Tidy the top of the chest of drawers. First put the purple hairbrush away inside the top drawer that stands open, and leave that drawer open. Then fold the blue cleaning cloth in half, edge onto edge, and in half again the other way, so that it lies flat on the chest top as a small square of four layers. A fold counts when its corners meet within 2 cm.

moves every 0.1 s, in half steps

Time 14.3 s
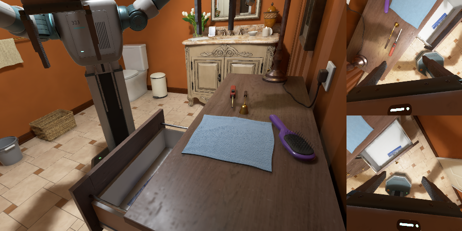C529 R427526387500600500405500468128e343470397 L541522453500600500405500468128e541446539

R497498502 L497498502500500500496
L504508499494502499500
L518522494486504498494
L536544488475506496500
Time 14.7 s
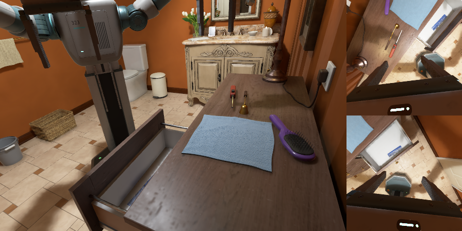C529 R427526387500600500405500468128e343470397 L542524452501600496405499469118e542448540

L552560483464508495493
L562572479457508493500
L565576476454508492494
L565578476454510492500
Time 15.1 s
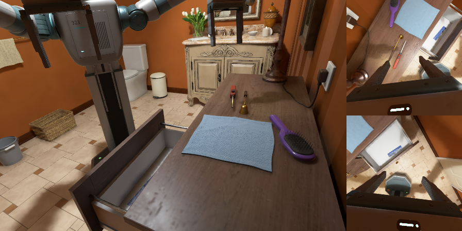C529 R427526387500600500405500468128e343470397 L553536449503596473404496474105e548464551

L564578475454510492494
L565578476454510492500
L565578476453510491493
L564578475453510491500
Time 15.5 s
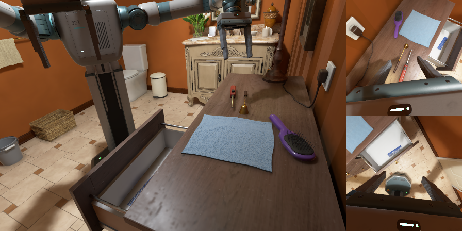C529 R427526387500600500405500468128e343470397 L564549445504586449402494482092e553493563

L561576471454510492493e483712538
L557570462457508493500
L552564453460508493490
L537550447471508492500
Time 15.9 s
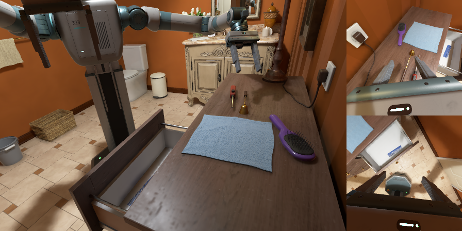C529 R427526387500600500405500468128e343470397 L574561438503571429401494489075e550523568

L526534448485508494500e502532466
L517518452499506496500e507524447
L511512454505506496500e505540431
L508510454508504497500e499556423
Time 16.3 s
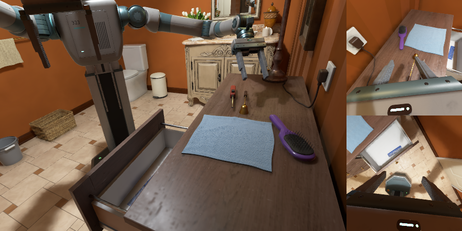C529 R427526387500600500405500468128e343470397 L577565430502569428400496493075e551528561

L506510445508506497491e493574405
L505508431510506497500e486584375
L503508415510508497490e479584350
L503510398515510496500e477562327
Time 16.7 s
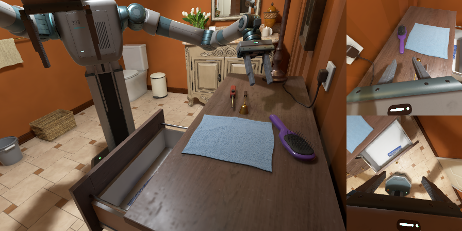C529 R427526387500600500405500468128e343470397 L579568418500573432400497497056e549541543

L502512383518512497490
L503516375519514496500
L503520378521514494500
L501530399515510494500
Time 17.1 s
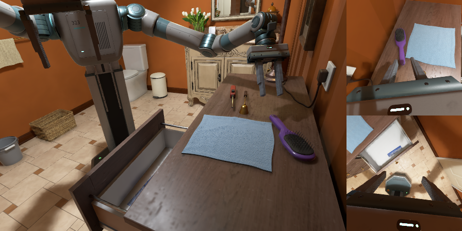C529 R427526387500600500405500468128e343470397 L580571398496580440400498505046e545543514

L501538429
L501536462
L501522484500500497500
hold
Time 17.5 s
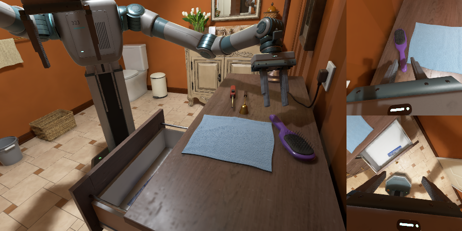C529 R427526387500600500405500468128e343470398 L580577391496582443400500507046e542542502

hold
hold
hold
hold
hold
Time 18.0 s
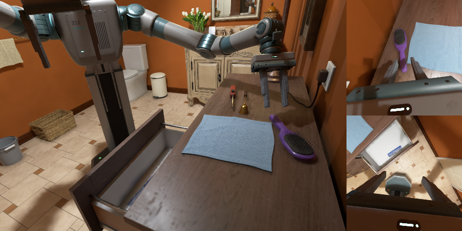C529 R427526387500600500405500468128e343470398 L580577390496582443400500507046e542542501

L496494505
hold
hold
hold
L497498500
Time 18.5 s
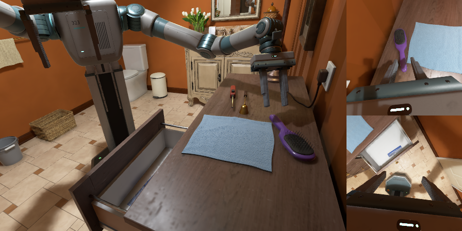C529 R427526387500600500405500468128e343470398 L580576391496582443400500507046e542542502

L501510484
L505526466
L505542454
L503552450
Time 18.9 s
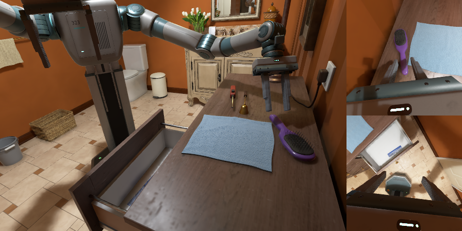C529 R427526387500600500405500468128e343470398 L581580387496582443400500507046e540542497

L499552456
L497546462
L496530478
hold
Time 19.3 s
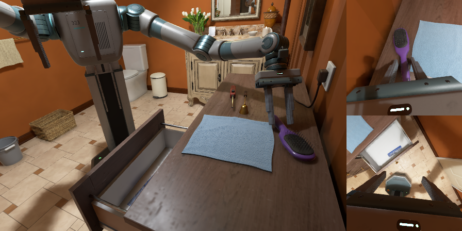C529 R427526387500600500405500468128e343470398 L581589380496582443400500507046e536542489

L499502498
hold
hold
L497496502500500500460
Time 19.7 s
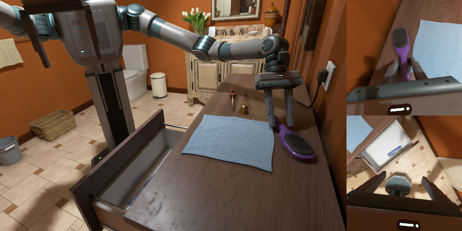C529 R427526387500600500405500468128e343470398 L581589379496582443400500507046e536542489

L497496502500500500460
L497496502500500500466
hold
L497494502
L496480501
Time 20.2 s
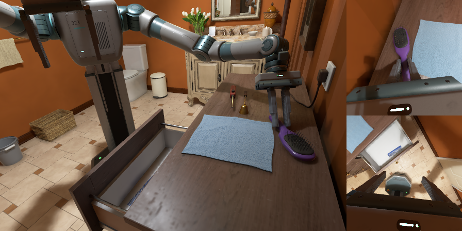C529 R427526387500600500405500468128e343470398 L581589379496582443400500507025e536542488

L496462501
L497442502
L497432502
L497434502
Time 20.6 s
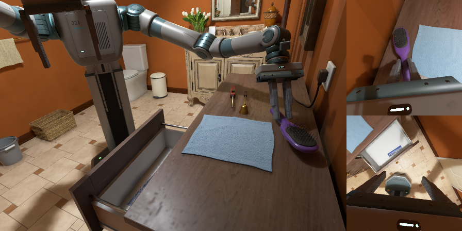C529 R427526387500600500405500468128e343470398 L581581379496582443400500507025e537540489

L497444502
L497462502
hold
hold
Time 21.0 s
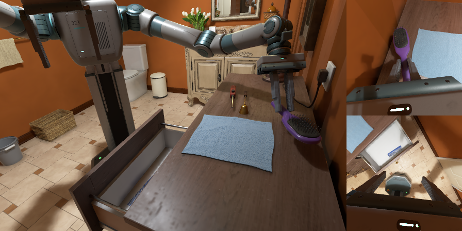C529 R427526387500600500405500468128e343470398 L581576379496582443400500507025e538537488

hold
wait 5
L469496499499502498500
L439494499499504498500
L402494496499508498500
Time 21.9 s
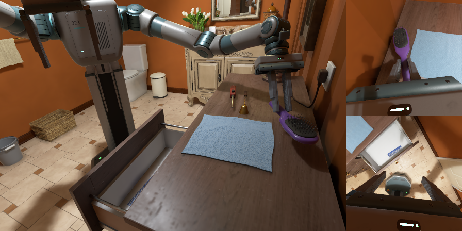C529 R427526387500600500405500468128e343470398 L577575379496582443400501507025e538539490

L378494494499508498500
L362494494499510498500
L357494493499510498500
L355494494499510498500
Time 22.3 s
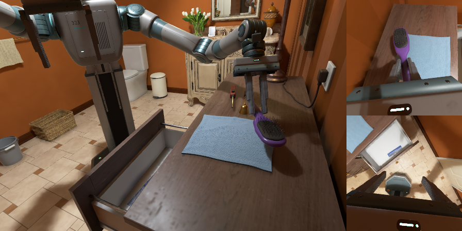C529 R427526387500600500405500468128e343470398 L557575378495582443401503512025e536547494

L355494494499510498500
L355496494499510498500
L355496494499512498500
L357494493496510498500
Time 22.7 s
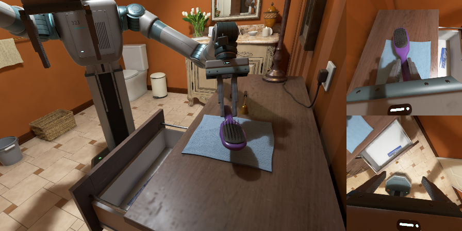C529 R427526387500600500405500468128e343470398 L534575376494582442402504517025e533553494

L357494493499510498500
L357496493499510498500
L357494493499510498500
L357494493498510497500
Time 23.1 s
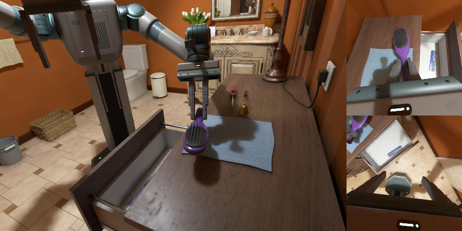C529 R427526387500600500405500468128e343470398 L511574375492581442403506522025e527557489

L357494493498510497500
L357504493498512497500
L364518492499512498500
L385546494499510498500
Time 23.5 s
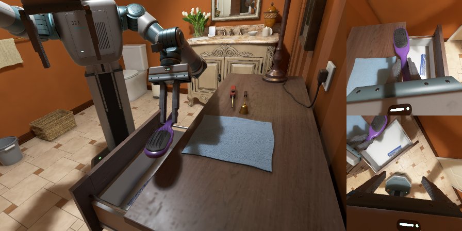C529 R427526387500600500405500468128e343470398 L488575373490581442404508528025e520561483

L409572496
L443596498
L469610499
L489618498
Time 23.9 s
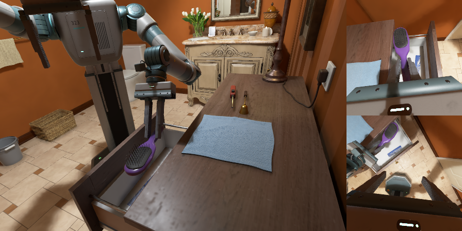C529 R427526387500600500405500468128e343470398 L476589372489581442405508530025e513569483

L499620498
L503620500
L504620499
L503620500
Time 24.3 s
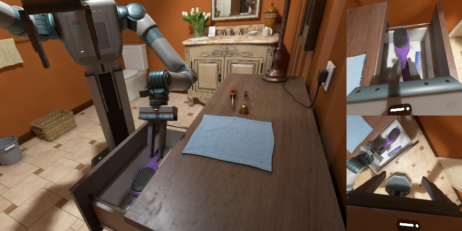C529 R427526387500600500405500468128e343470398 L476609372488581442405508531025e510576489

L503620500
L503618500
L503616500
L504602499
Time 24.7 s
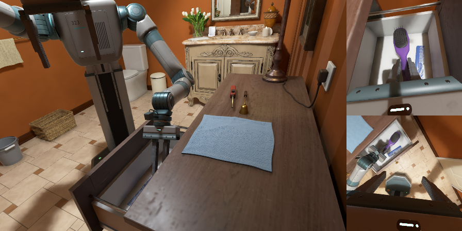C529 R427526387500600500405500468128e343470398 L477629371488581442405508531025e505582493

L504586502
L501554502
hold
hold
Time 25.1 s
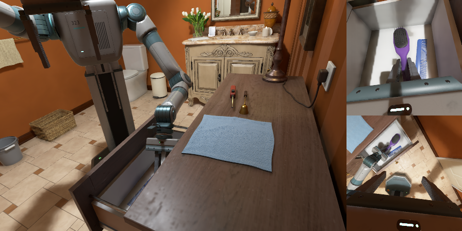C529 R427526387500600500405500468128e343470398 L477641371488581442405508530025e502585494

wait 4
L500496500
L502496499
hold
hold
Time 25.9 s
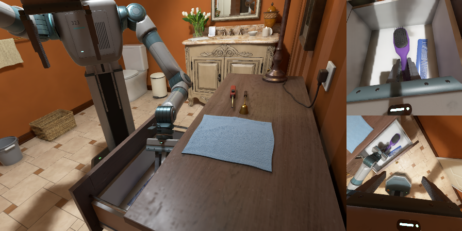C529 R427526387500600500405500468128e343470398 L478641371488581442405508530025e502585494

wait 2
L498500501
L498504501
L500510503
L500512503
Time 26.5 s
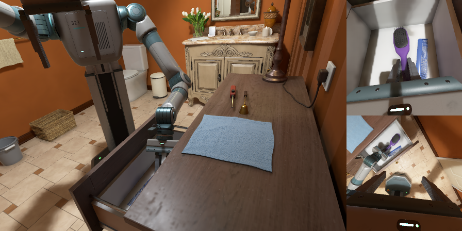C529 R427526387500600500405500468128e343470398 L478642371488581442405508530025e502585494

L500512503
L498512501
L498512501
L498514501
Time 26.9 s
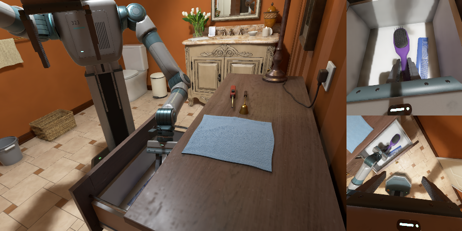C529 R427526387500600500405500468128e343470398 L478644371489581442405508530025e501585494

L498498501
hold
hold
hold
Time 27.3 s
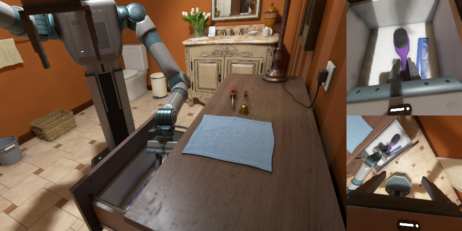C529 R427527387500600500405500468128e343470398 L478644371488580442405508530025e501585494

hold
hold
L498498501502500499515
hold
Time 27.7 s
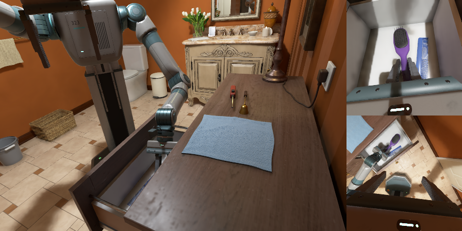C529 R427526387500600500405500468128e343470398 L478644371489581442405508530040e501585494

hold
hold
L498484501
L497458502
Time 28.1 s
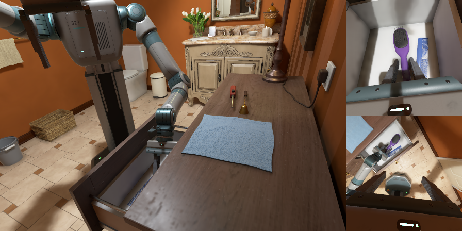C529 R427526387500600500405500468128e343470398 L478643371489581442405508530040e501585493

L497424502
L495392504
L494372505
L492362503
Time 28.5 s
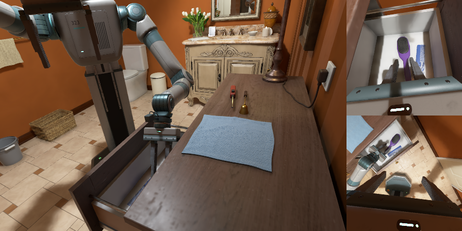C529 R427526387500600500405500468128e343470398 L477626371489581442405509530040e505582493

L492358503
L492358503
R505502504499498498495 L492356503
R523510508495494496500 L491356504
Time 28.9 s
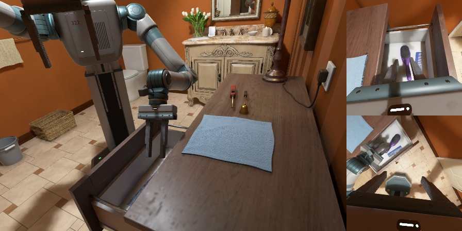C529 R427527387500600500405500467123e343470398 L476603371489581442405509530040e510575488

R544520515492488493493 L498358504
R562530519490484490500 L510362507500498500500
R574538522489480488491 L529380508501492502500
R582542523486478488500 L547412512502478503500
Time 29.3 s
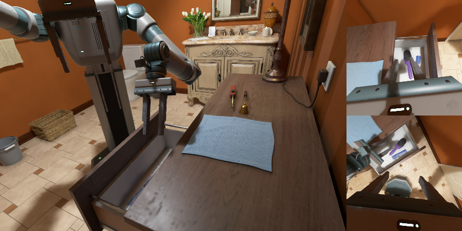C529 R437532389505600495409503459107e348472397 L478582372490581442404508528040e514567482

R589544525485478486492 L565444513506464505497
R589544525485478486500 L582470516506456505500
R591544524486476485492 L595482516506452505500
R589544525486476485500 L602488518506452505500
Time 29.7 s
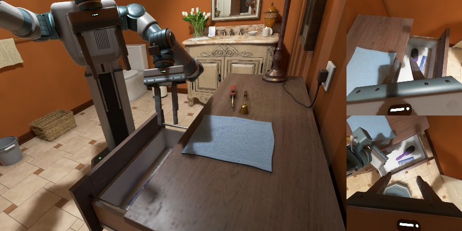C529 R452539393514598488415505447091e357476398 L492576375501583444400504504037e516564481

R591544524485476484491 L602490518506452505500
R589544525484476485500e553530507 L604490519506452505500
R589544525484476485492e557532509 L602492518506452505497
R589544525484476485500e556532511 L602490518506452505500
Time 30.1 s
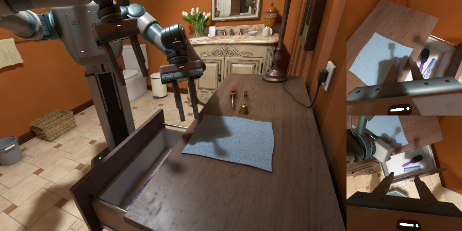C529 R468547397523596482424506435074e366481399 L509575377513585449403501477034e519562482

R591544524485476484492e557534512 L600490520506452505500
R589544525486476485500e555538513 L602488518506452505500
R588544524486478485492 L602490518506452505500
R588544524486478485500 L603490520506452505500
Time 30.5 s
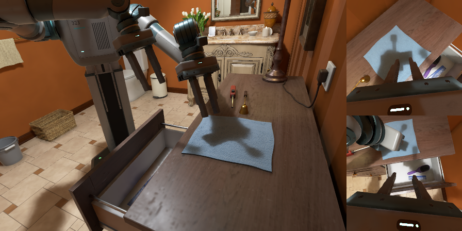C529 R483555401533592479434507425058e375487401 L526574380523587457412499452034e521559482

R589544525485478484491 L603490520506452505497
R591542524484476485500 L603488520508452504500
R589544525484476485491 L602488518506452505500
R588544524484476485500 L599490518506452505500
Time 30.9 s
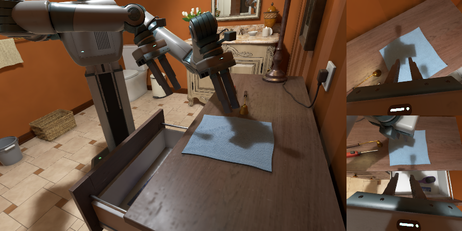C529 R498563405543587476445504417040e385493404 L544573383530590468429498430031e523554480

R585546523485476484493 L596492518506452505500
R581544521485476484500 L590494517508452504500
R570546520486478485495 L582496516507454502497
R560546517489482488500 L574500515505456504500
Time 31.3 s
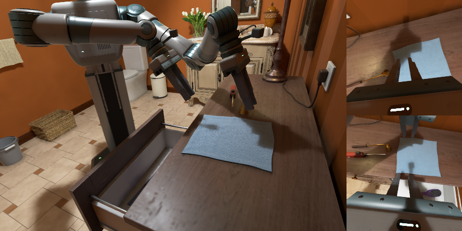C529 R512571408553581476457502410028e392501408 L559573386534592480450500413028e523548475

R548546514491486492500 L564508515504464502500
R536546511 L554522512
R523538508 L539530508
R511522504 L522522506
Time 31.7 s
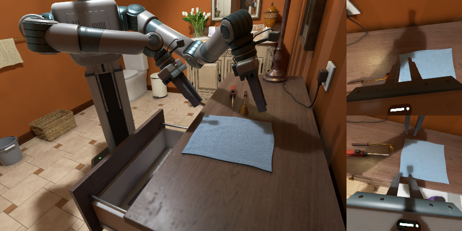C529 R518578410556579476461500408028e397507411 L568576387535593486461501408028e524545473

R502510503
hold
hold
hold
hold
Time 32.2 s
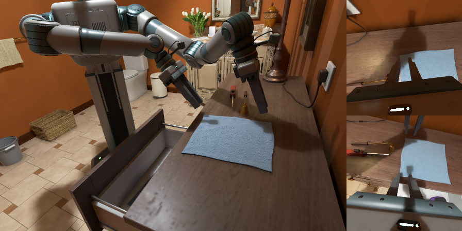C529 R518579410556579476461500408028e398509412 L569577388535593486461501408028e524545474

hold
R496496501
R494494502 L497498502
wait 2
L497496502
R497498502
hold
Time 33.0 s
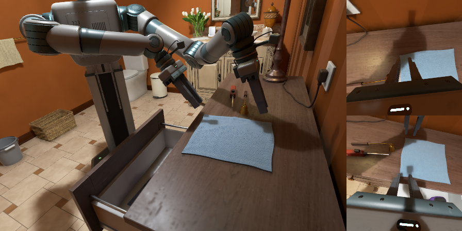C529 R518579410556579476461500408028e397508412 L569577388535593486461501408028e524546474

R498500501 L498498501
R508512497 L506514498
R522528489 L517534492500498500500
R534542482 L525554486
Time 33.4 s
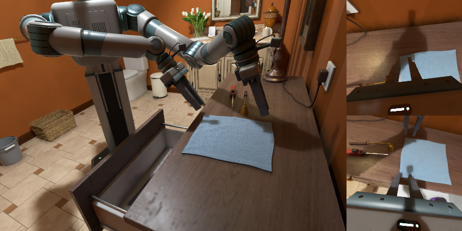C529 R520581409556579476461500408028e399510413 L570581387535593486462501408028e523546474

R540550480 L529564485498498501500
R530548483 L523558488498500501500
R520538490 L514544492
R506522495 L505524496
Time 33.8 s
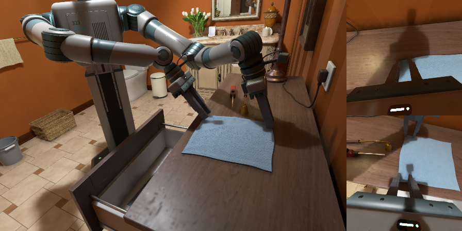C529 R525589406556579476461500408028e404516418 L575590385534593486462500407028e522546472

R500508500
hold
hold
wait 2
R499504498499502498500
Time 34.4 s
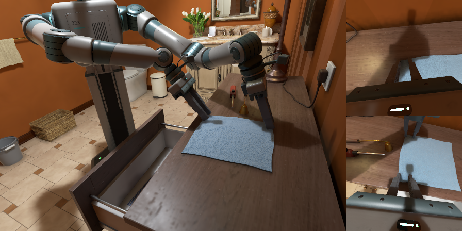C529 R526590406557579476461500408028e404517418 L575591384535593486462500408028e522546472

R500506497499502498490 L497502502500500500490
R500506497499502498490 L497502502500500500490
R499506498500500500490 L498502504500500500491
R499506498500500500491 L500502503500500500491
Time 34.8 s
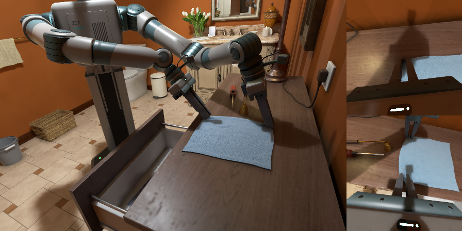C529 R526590406557578475460500408009e404517418 L575591384535593485462500408008e521547472

R497506500498500501495 L500502503500500500495
hold
hold
R497506500501500502500
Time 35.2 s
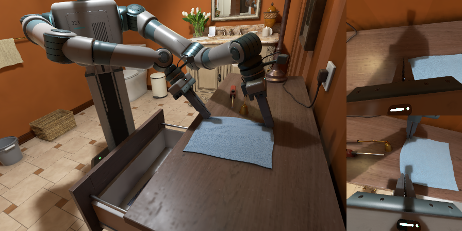C529 R526590406557578475461499408003e405517418 L575591385535593485462499408003e522547472

hold
hold
hold
hold
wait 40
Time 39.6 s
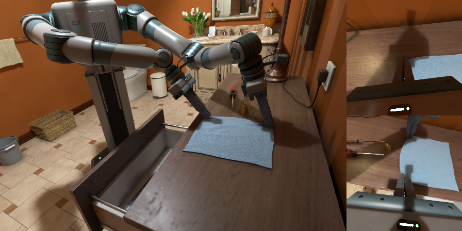C529 R526590406557578475461500408003e405517418 L575591384535593485462499408003e522547472

R493480490 L494476492497498500500
R489454478 L487450480494498499500e500474487
R483430465 L480428467490498497500
R476420458 L476416458488500497500
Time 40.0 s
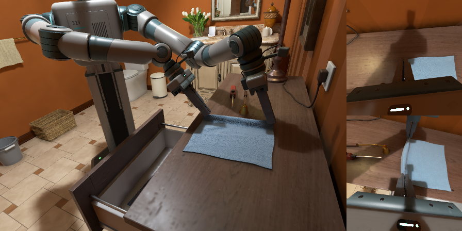C529 R525584401557579475460500408003e403514417 L573584381535592482462497407003e522544471

R471420452 L471420452488500497500
R469428443 L471426442486500498500
R468442434 L468442434486498498500
R466458428 L466456428485498496500
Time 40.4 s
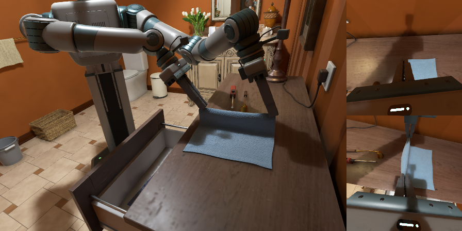C529 R520573392557579475461500408003e398507412 L569573371536590476463490408003e519539466

R465476427 L465476427485498496500
R463494428 L463492428485500496500
R465510431 L465510431485500496500
R466526435 L467522437485500496500
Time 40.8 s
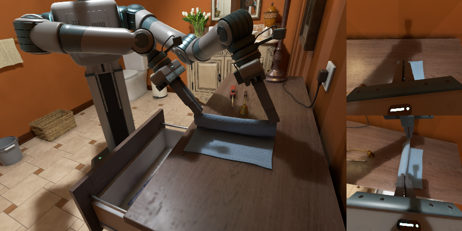C529 R515572380557579476461500408003e393506409 L563572359538587469463484409003e514536459

R472538443 L471536445485498496500
R475542451 L475540454488498497500
R481530469 L481532469
R489516486
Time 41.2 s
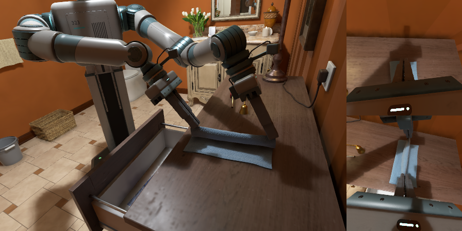C529 R511578372557579476461500408003e391511408 L560578351540585465464479409003e509537456

hold
hold
hold
hold
R496498501
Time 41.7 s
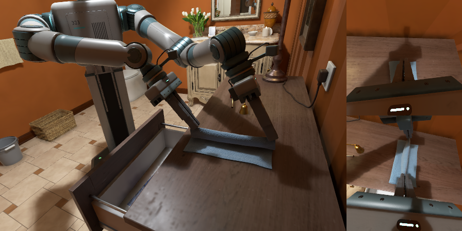C529 R511579372557579475461500408003e391512408 L560579351540585464463479409003e508538456

hold
hold
hold
L497496502
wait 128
R496498501 L497498500
R495508494500502500500 L497508492497500500500
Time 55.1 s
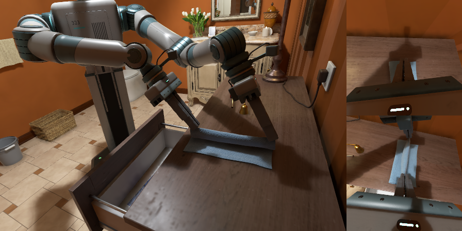C529 R511579371557579475461500408003e391512408 L560579351540585464463479409003e508538455

R496520485500504500500 L496520485494500499500
R496530478500506500500 L494530479493500498500
R495536474500506500500 L495534476492500499500
R494536475500506500500 L495532476
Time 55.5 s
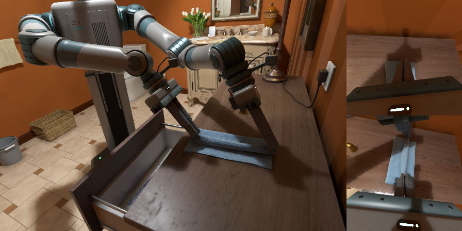C529 R511584368556579474458500409003e392515409 L560584347540583461463476410003e506538454

R495530476499506498500 L496528478493500498500
R495518486 L495518486
R495508494499504498513 L495508494497500500513
hold
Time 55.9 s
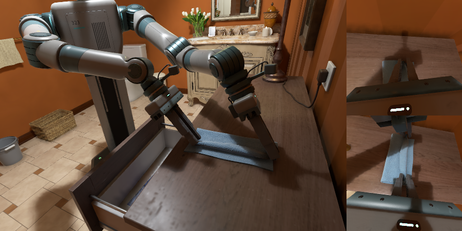C529 R511588365556578472456500410016e393518410 L559588344541582460463474411016e504537452

hold
R497498502500500500500
hold
hold
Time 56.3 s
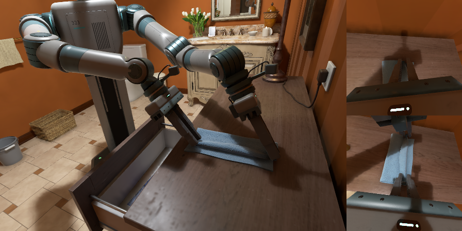C529 R511588365555579472456500410016e394518410 L559588344540582460463474411016e503536452

hold
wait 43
R496496501500500500504 L497496502499500498504
R491496492500502500500 L492496493495500496500
R487494480500506500513 L488494481490500493513
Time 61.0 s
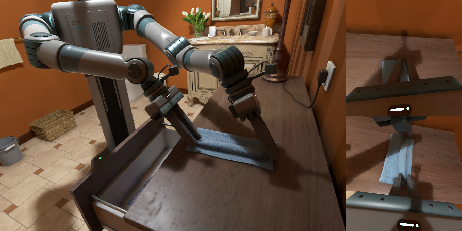C529 R511588365555579472455500410020e394518410 L559587344541582459463474411020e503537452

R483490470500510500500 L482488473486500491500
R480482467500514500505 L481478469486500491507
R482464473500512500500 L482458473487500492500
R483444480500512500506 L484440479488498494504
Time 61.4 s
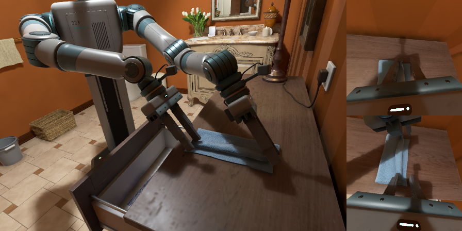C529 R508586359553579469450500413038e393516410 L557585339544577453462469413040e502539452

R475430486500510500500 L480432493489492498500
R460422490500508500500 L472440506491484504500
R430430493500506500500 L463458518496474511500
R401438495 L458474524500466517500
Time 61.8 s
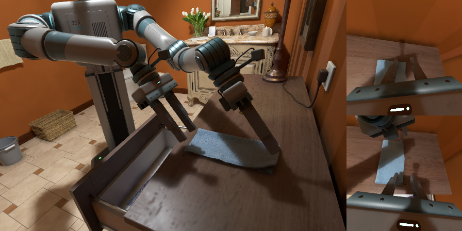C529 R503574357552579466446500416044e387508405 L554576338547575453469464412044e501540452

R380450498 L453486528502462523500
R374454500500500500500 L451490532504460525497
R374456500 L449494536504458525500
R378458502 L451494537504458525500
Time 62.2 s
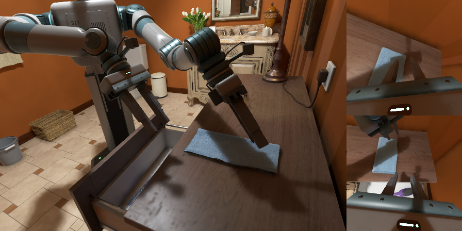C529 R484566356552578465445500417044e366501397 L546574342546581464494463407041e497537449

R394462502 L448498537504458525500
R417470503 L451496537504458525500
R447482503 L449496536504458525500e480470483
L452496536504458525500e480470483
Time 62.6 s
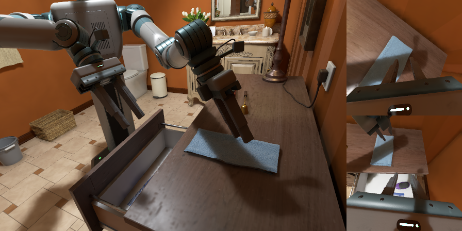C529 R469561356552578465445500417044e351496393 L538574348541588476521465409041e493535446

L452496536504458525500
L452498536504458525497
L451496537504458525500
L451496537504458525500
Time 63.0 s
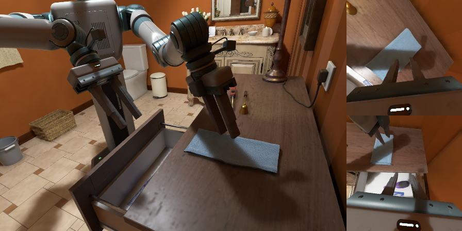C529 R468561356552579466445500417044e350496393 L530574353532594486547471417038e490533444

L451496537502458526500
L449496536502458526500
L452496536504458525500
L454498535504460525500
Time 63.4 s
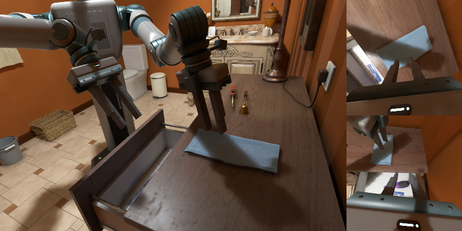C529 R468561356552579466445500416044e350496393 L522574359521598494569481430038e488532443

L457498533504460525500
L460500530504460525500
L463500528504458525500
L466502525502460523500
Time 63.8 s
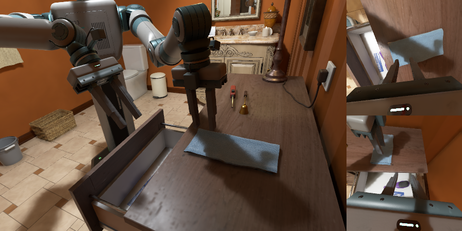C529 R468561356552579466445500416044e350496393 L516574363508600499585493448038e487533442

L465510527502470516500
L465520527e498534511
L474520522501494504500
L485510514
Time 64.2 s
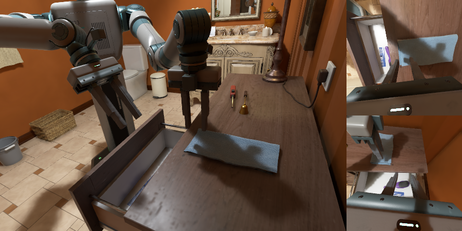C529 R468561356552579466445500416044e350496393 L511577367501600500592499460038e486538444

hold
hold
hold
L506518501500502500500
L512540499500504500500
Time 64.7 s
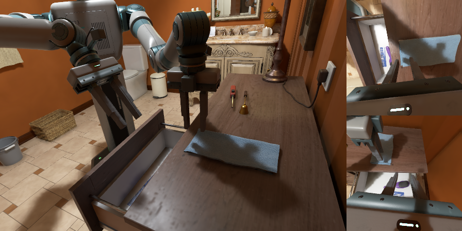C529 R468561356552579466445500416044e350496393 L510578367500600500592500460038e486539444

L518562497500506500500
L519568496500506500500
L515560496
L509544498499504498500
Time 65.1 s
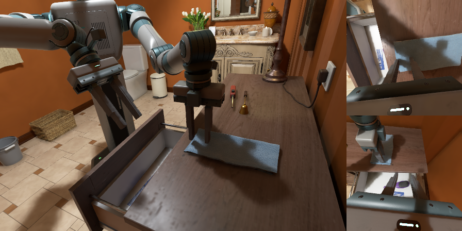C529 R468561356552579466445500416044e350496393 L513588366500600501590501457038e487540445

L503526500
L500510503
L500504503500500500497
hold
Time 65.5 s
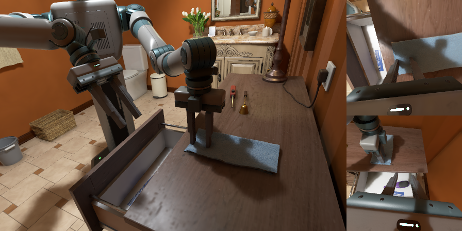C529 R468561356552579466445500416044e350496393 L514591366500600500590500456035e487541445

hold
hold
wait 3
L498504504500500500490
L498504504500500500490
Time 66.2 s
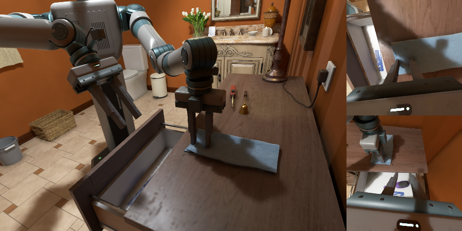C529 R468561356552579466445500416044e350496393 L514591366500600500590500456026e487540445

L498504504500500500490
L498502504500500500490
L498502504500500500492
L498504504500500500492
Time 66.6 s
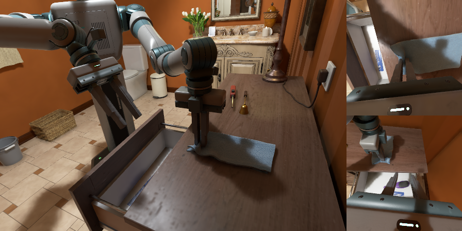C529 R468561356552579466445500416044e350496393 L514591366500600500590500456010e487541445

L498504504500500500495
L498504504500500500495
hold
hold
L506480498494500499500
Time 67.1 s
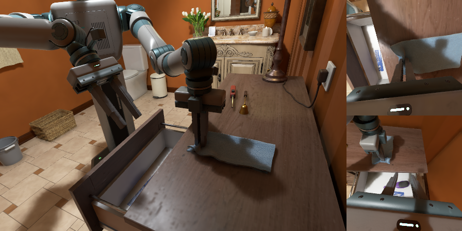C529 R468561356552579466445500416044e350496393 L514591366500600500590500456008e487541445

L514456492489500498500
L525438486486502498500
L532428486483502498500
L540430483482502496500
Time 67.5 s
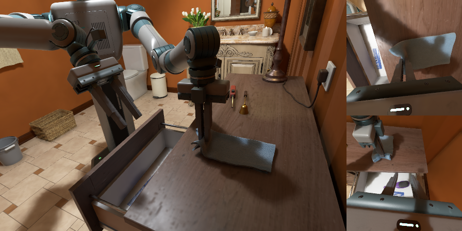C529 R468561356552579466445500416044e350496393 L517584364501600494590496456008e489540446

L546436481482502496500
L552448476480502497500
L555458473479502496500
L558474474479502496500
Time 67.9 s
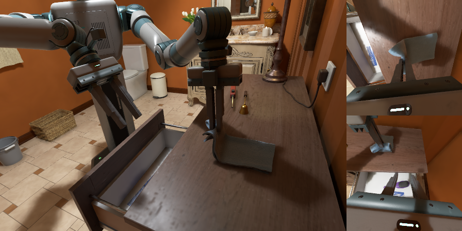C529 R468561356552579466445500416044e350496393 L526575360503599483589490455008e493536446

L556490475479502496500
L554504475479502496500
L550516477479502496500
L544526479481502494500
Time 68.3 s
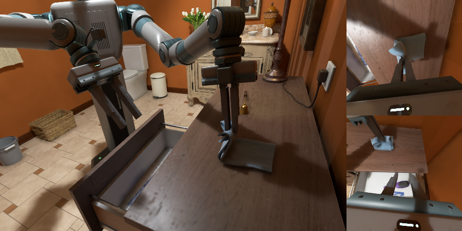C529 R468561356552579466445500416044e350496393 L535574355504596472588483456008e497536448

L538532484484502495500
L523524490
L512512496
L503500500497500500500
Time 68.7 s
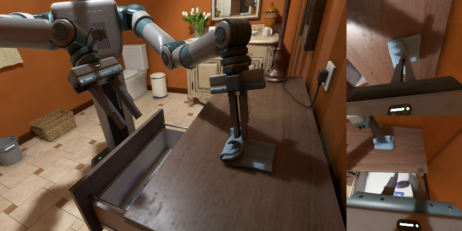C529 R468561356551579466445500416044e350496393 L540579353506594466587479456008e499538450

hold
hold
hold
L508512497496500498500
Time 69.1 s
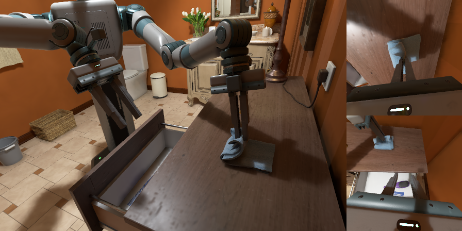C529 R468561356552579466445500416044e350496393 L540579353506594465587479457008e499538450

L519526488490500497500
L528538484488502497500
L528538484488502497500
L520526490
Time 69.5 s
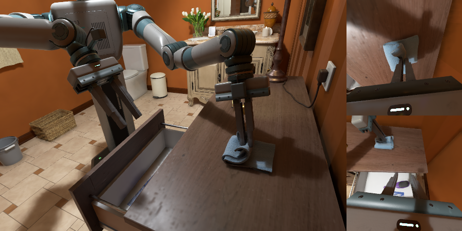C529 R468561356552579466445500416044e350496393 L544584350506592461587475457008e500539451

L509512496494500499512
L501502502
L500500503497500500504
L512498496495500496500
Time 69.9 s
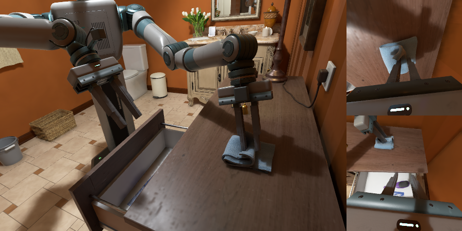C529 R468561356552579466445500416044e350496393 L546586349507591458587474458023e501540452

L524496489491500494518
L535488483487500492500
L535480483484500492509
L530460487486500491500
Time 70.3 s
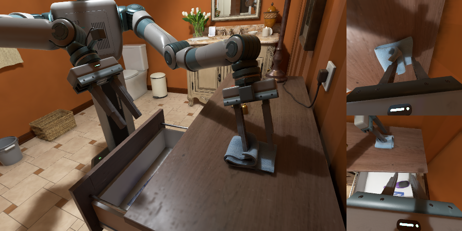C529 R468561356552579466445500416044e350496393 L550585347509588453586469459051e502539452

L524442495488500494481
L519430518498500497500e520482507
L517432545507500502460
L513450568516500508500
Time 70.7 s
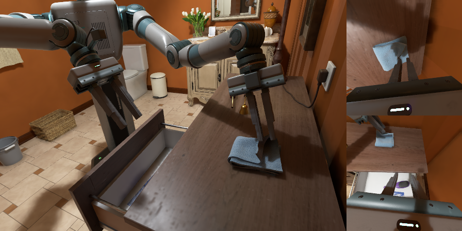C529 R468561356552579466445500416044e350496393 L554575348511586450585466460007e505538454

L511470572518500511500
L505486554516500511500
hold
hold
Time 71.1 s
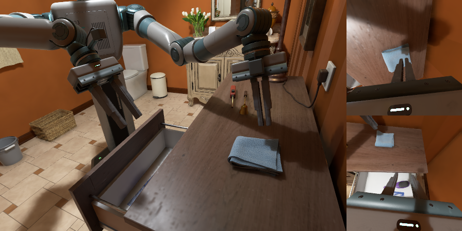C529 R468561356551579466445500416044e350496393 L556572357506590458587474458007e508536455

L496496505
hold
hold
R492496473498502497500
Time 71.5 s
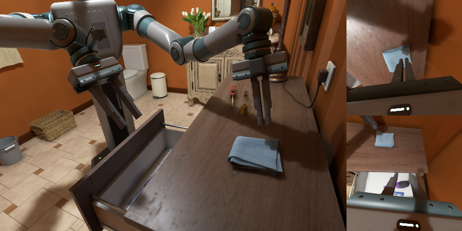C529 R468561356552579466445500416044e350496393 L556572358506591458587475457007e509536455

R487498442496502491500
R479498403494504485500
R475500381491504482500
R472496366489506478500
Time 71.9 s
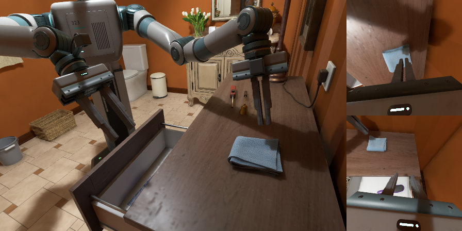C529 R466561340557573462444501417044e347500393 L556572358506591458587475457007e509536455

R472496366489506478500
R474496382488506481500
R479496406491504484500
R487496440
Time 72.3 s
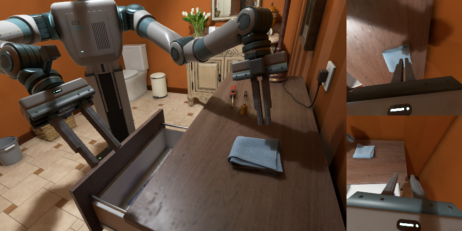C529 R462561321562565457442503419044e346506393 L556572358506591458587475457007e509536455

hold
hold
hold
hold
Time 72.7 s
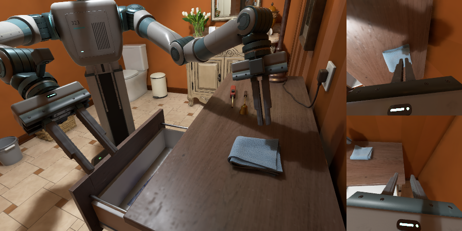C529 R462561319563564456441503419044e346508393 L556572358506591458587475457007e509536455

hold
hold
R498496504
R499496506
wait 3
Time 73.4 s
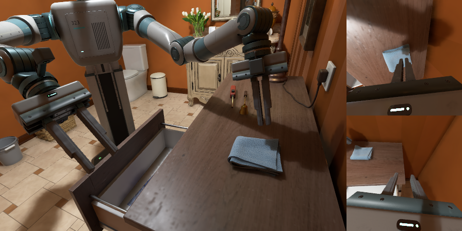C529 R462561319563564456441503419044e346508393 L556572358506591458587475457007e509536455

L508520497
L517542490
L519558488
L516562491
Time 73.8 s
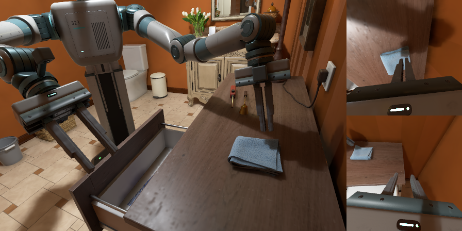C529 R462561319563564456441503419044e346508393 L559578356506591459587475457007e509533455

L508558497
L500552500
L497534502
hold
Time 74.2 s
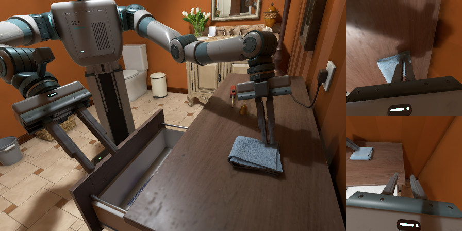C529 R462561319563564456441503419044e346508393 L560587355506591459587475457007e509534454

hold
hold
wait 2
L496498505
L495498506
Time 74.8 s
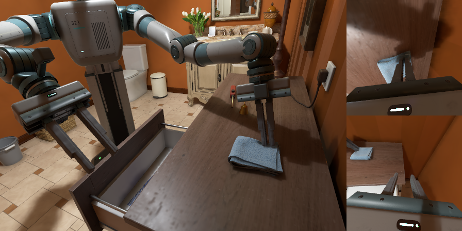C529 R462561319563564456441503419044e346508393 L560587355506591458587475457007e509534454

hold
hold
hold
L496478505
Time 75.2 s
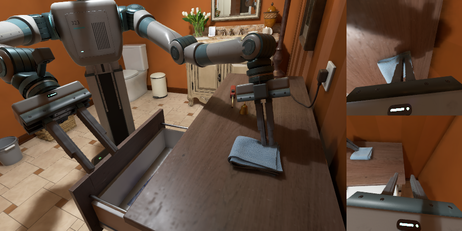C529 R462561319563564456441503419044e346508393 L560587355506591458587475457007e509535455

L495454506502500499503
L493422510
L486402518500500500513
L478394534
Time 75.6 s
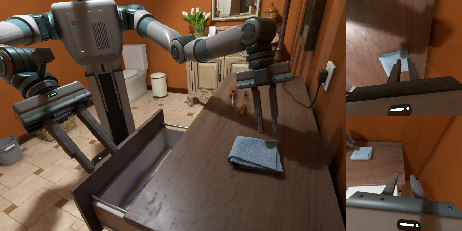C529 R462561319563564456441503419044e346508393 L559576357507591459587474457023e509534455

L467398550500500500512
L461406562
L459414566500500500505
L463428558
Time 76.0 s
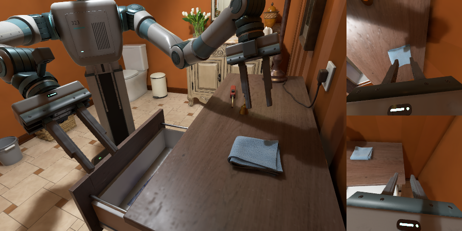C529 R462561319563564456441503419044e346508393 L553561366507590458587473458040e509540457

L471444547e509508508
L482466529e508500507
L489482516e507492500
hold
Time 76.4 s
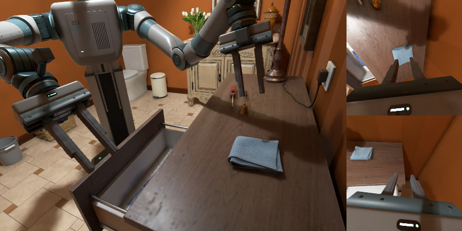C529 R462561319563564456441503419044e346508393 L550555371507591458587474458040e510542459

L497496502
hold
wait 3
L500496500
hold
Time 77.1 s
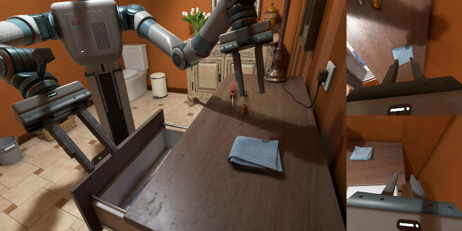C529 R462561319563564456441503419044e346508393 L551555370507591458587474458040e510542459

hold
hold
hold
hold
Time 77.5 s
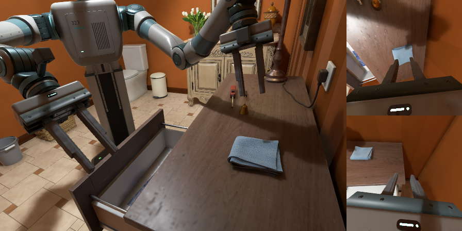C529 R462561319563564456441503419044e346508393 L551555370507591458587474458040e510542459

hold
hold
hold
hold
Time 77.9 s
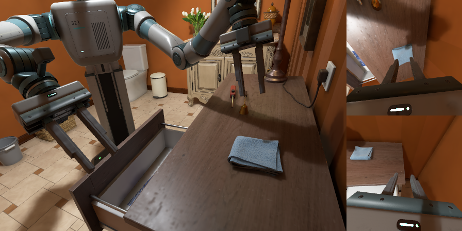C529 R462561319563564456441503419044e346508393 L551555370507591458587474458040e510542459

done
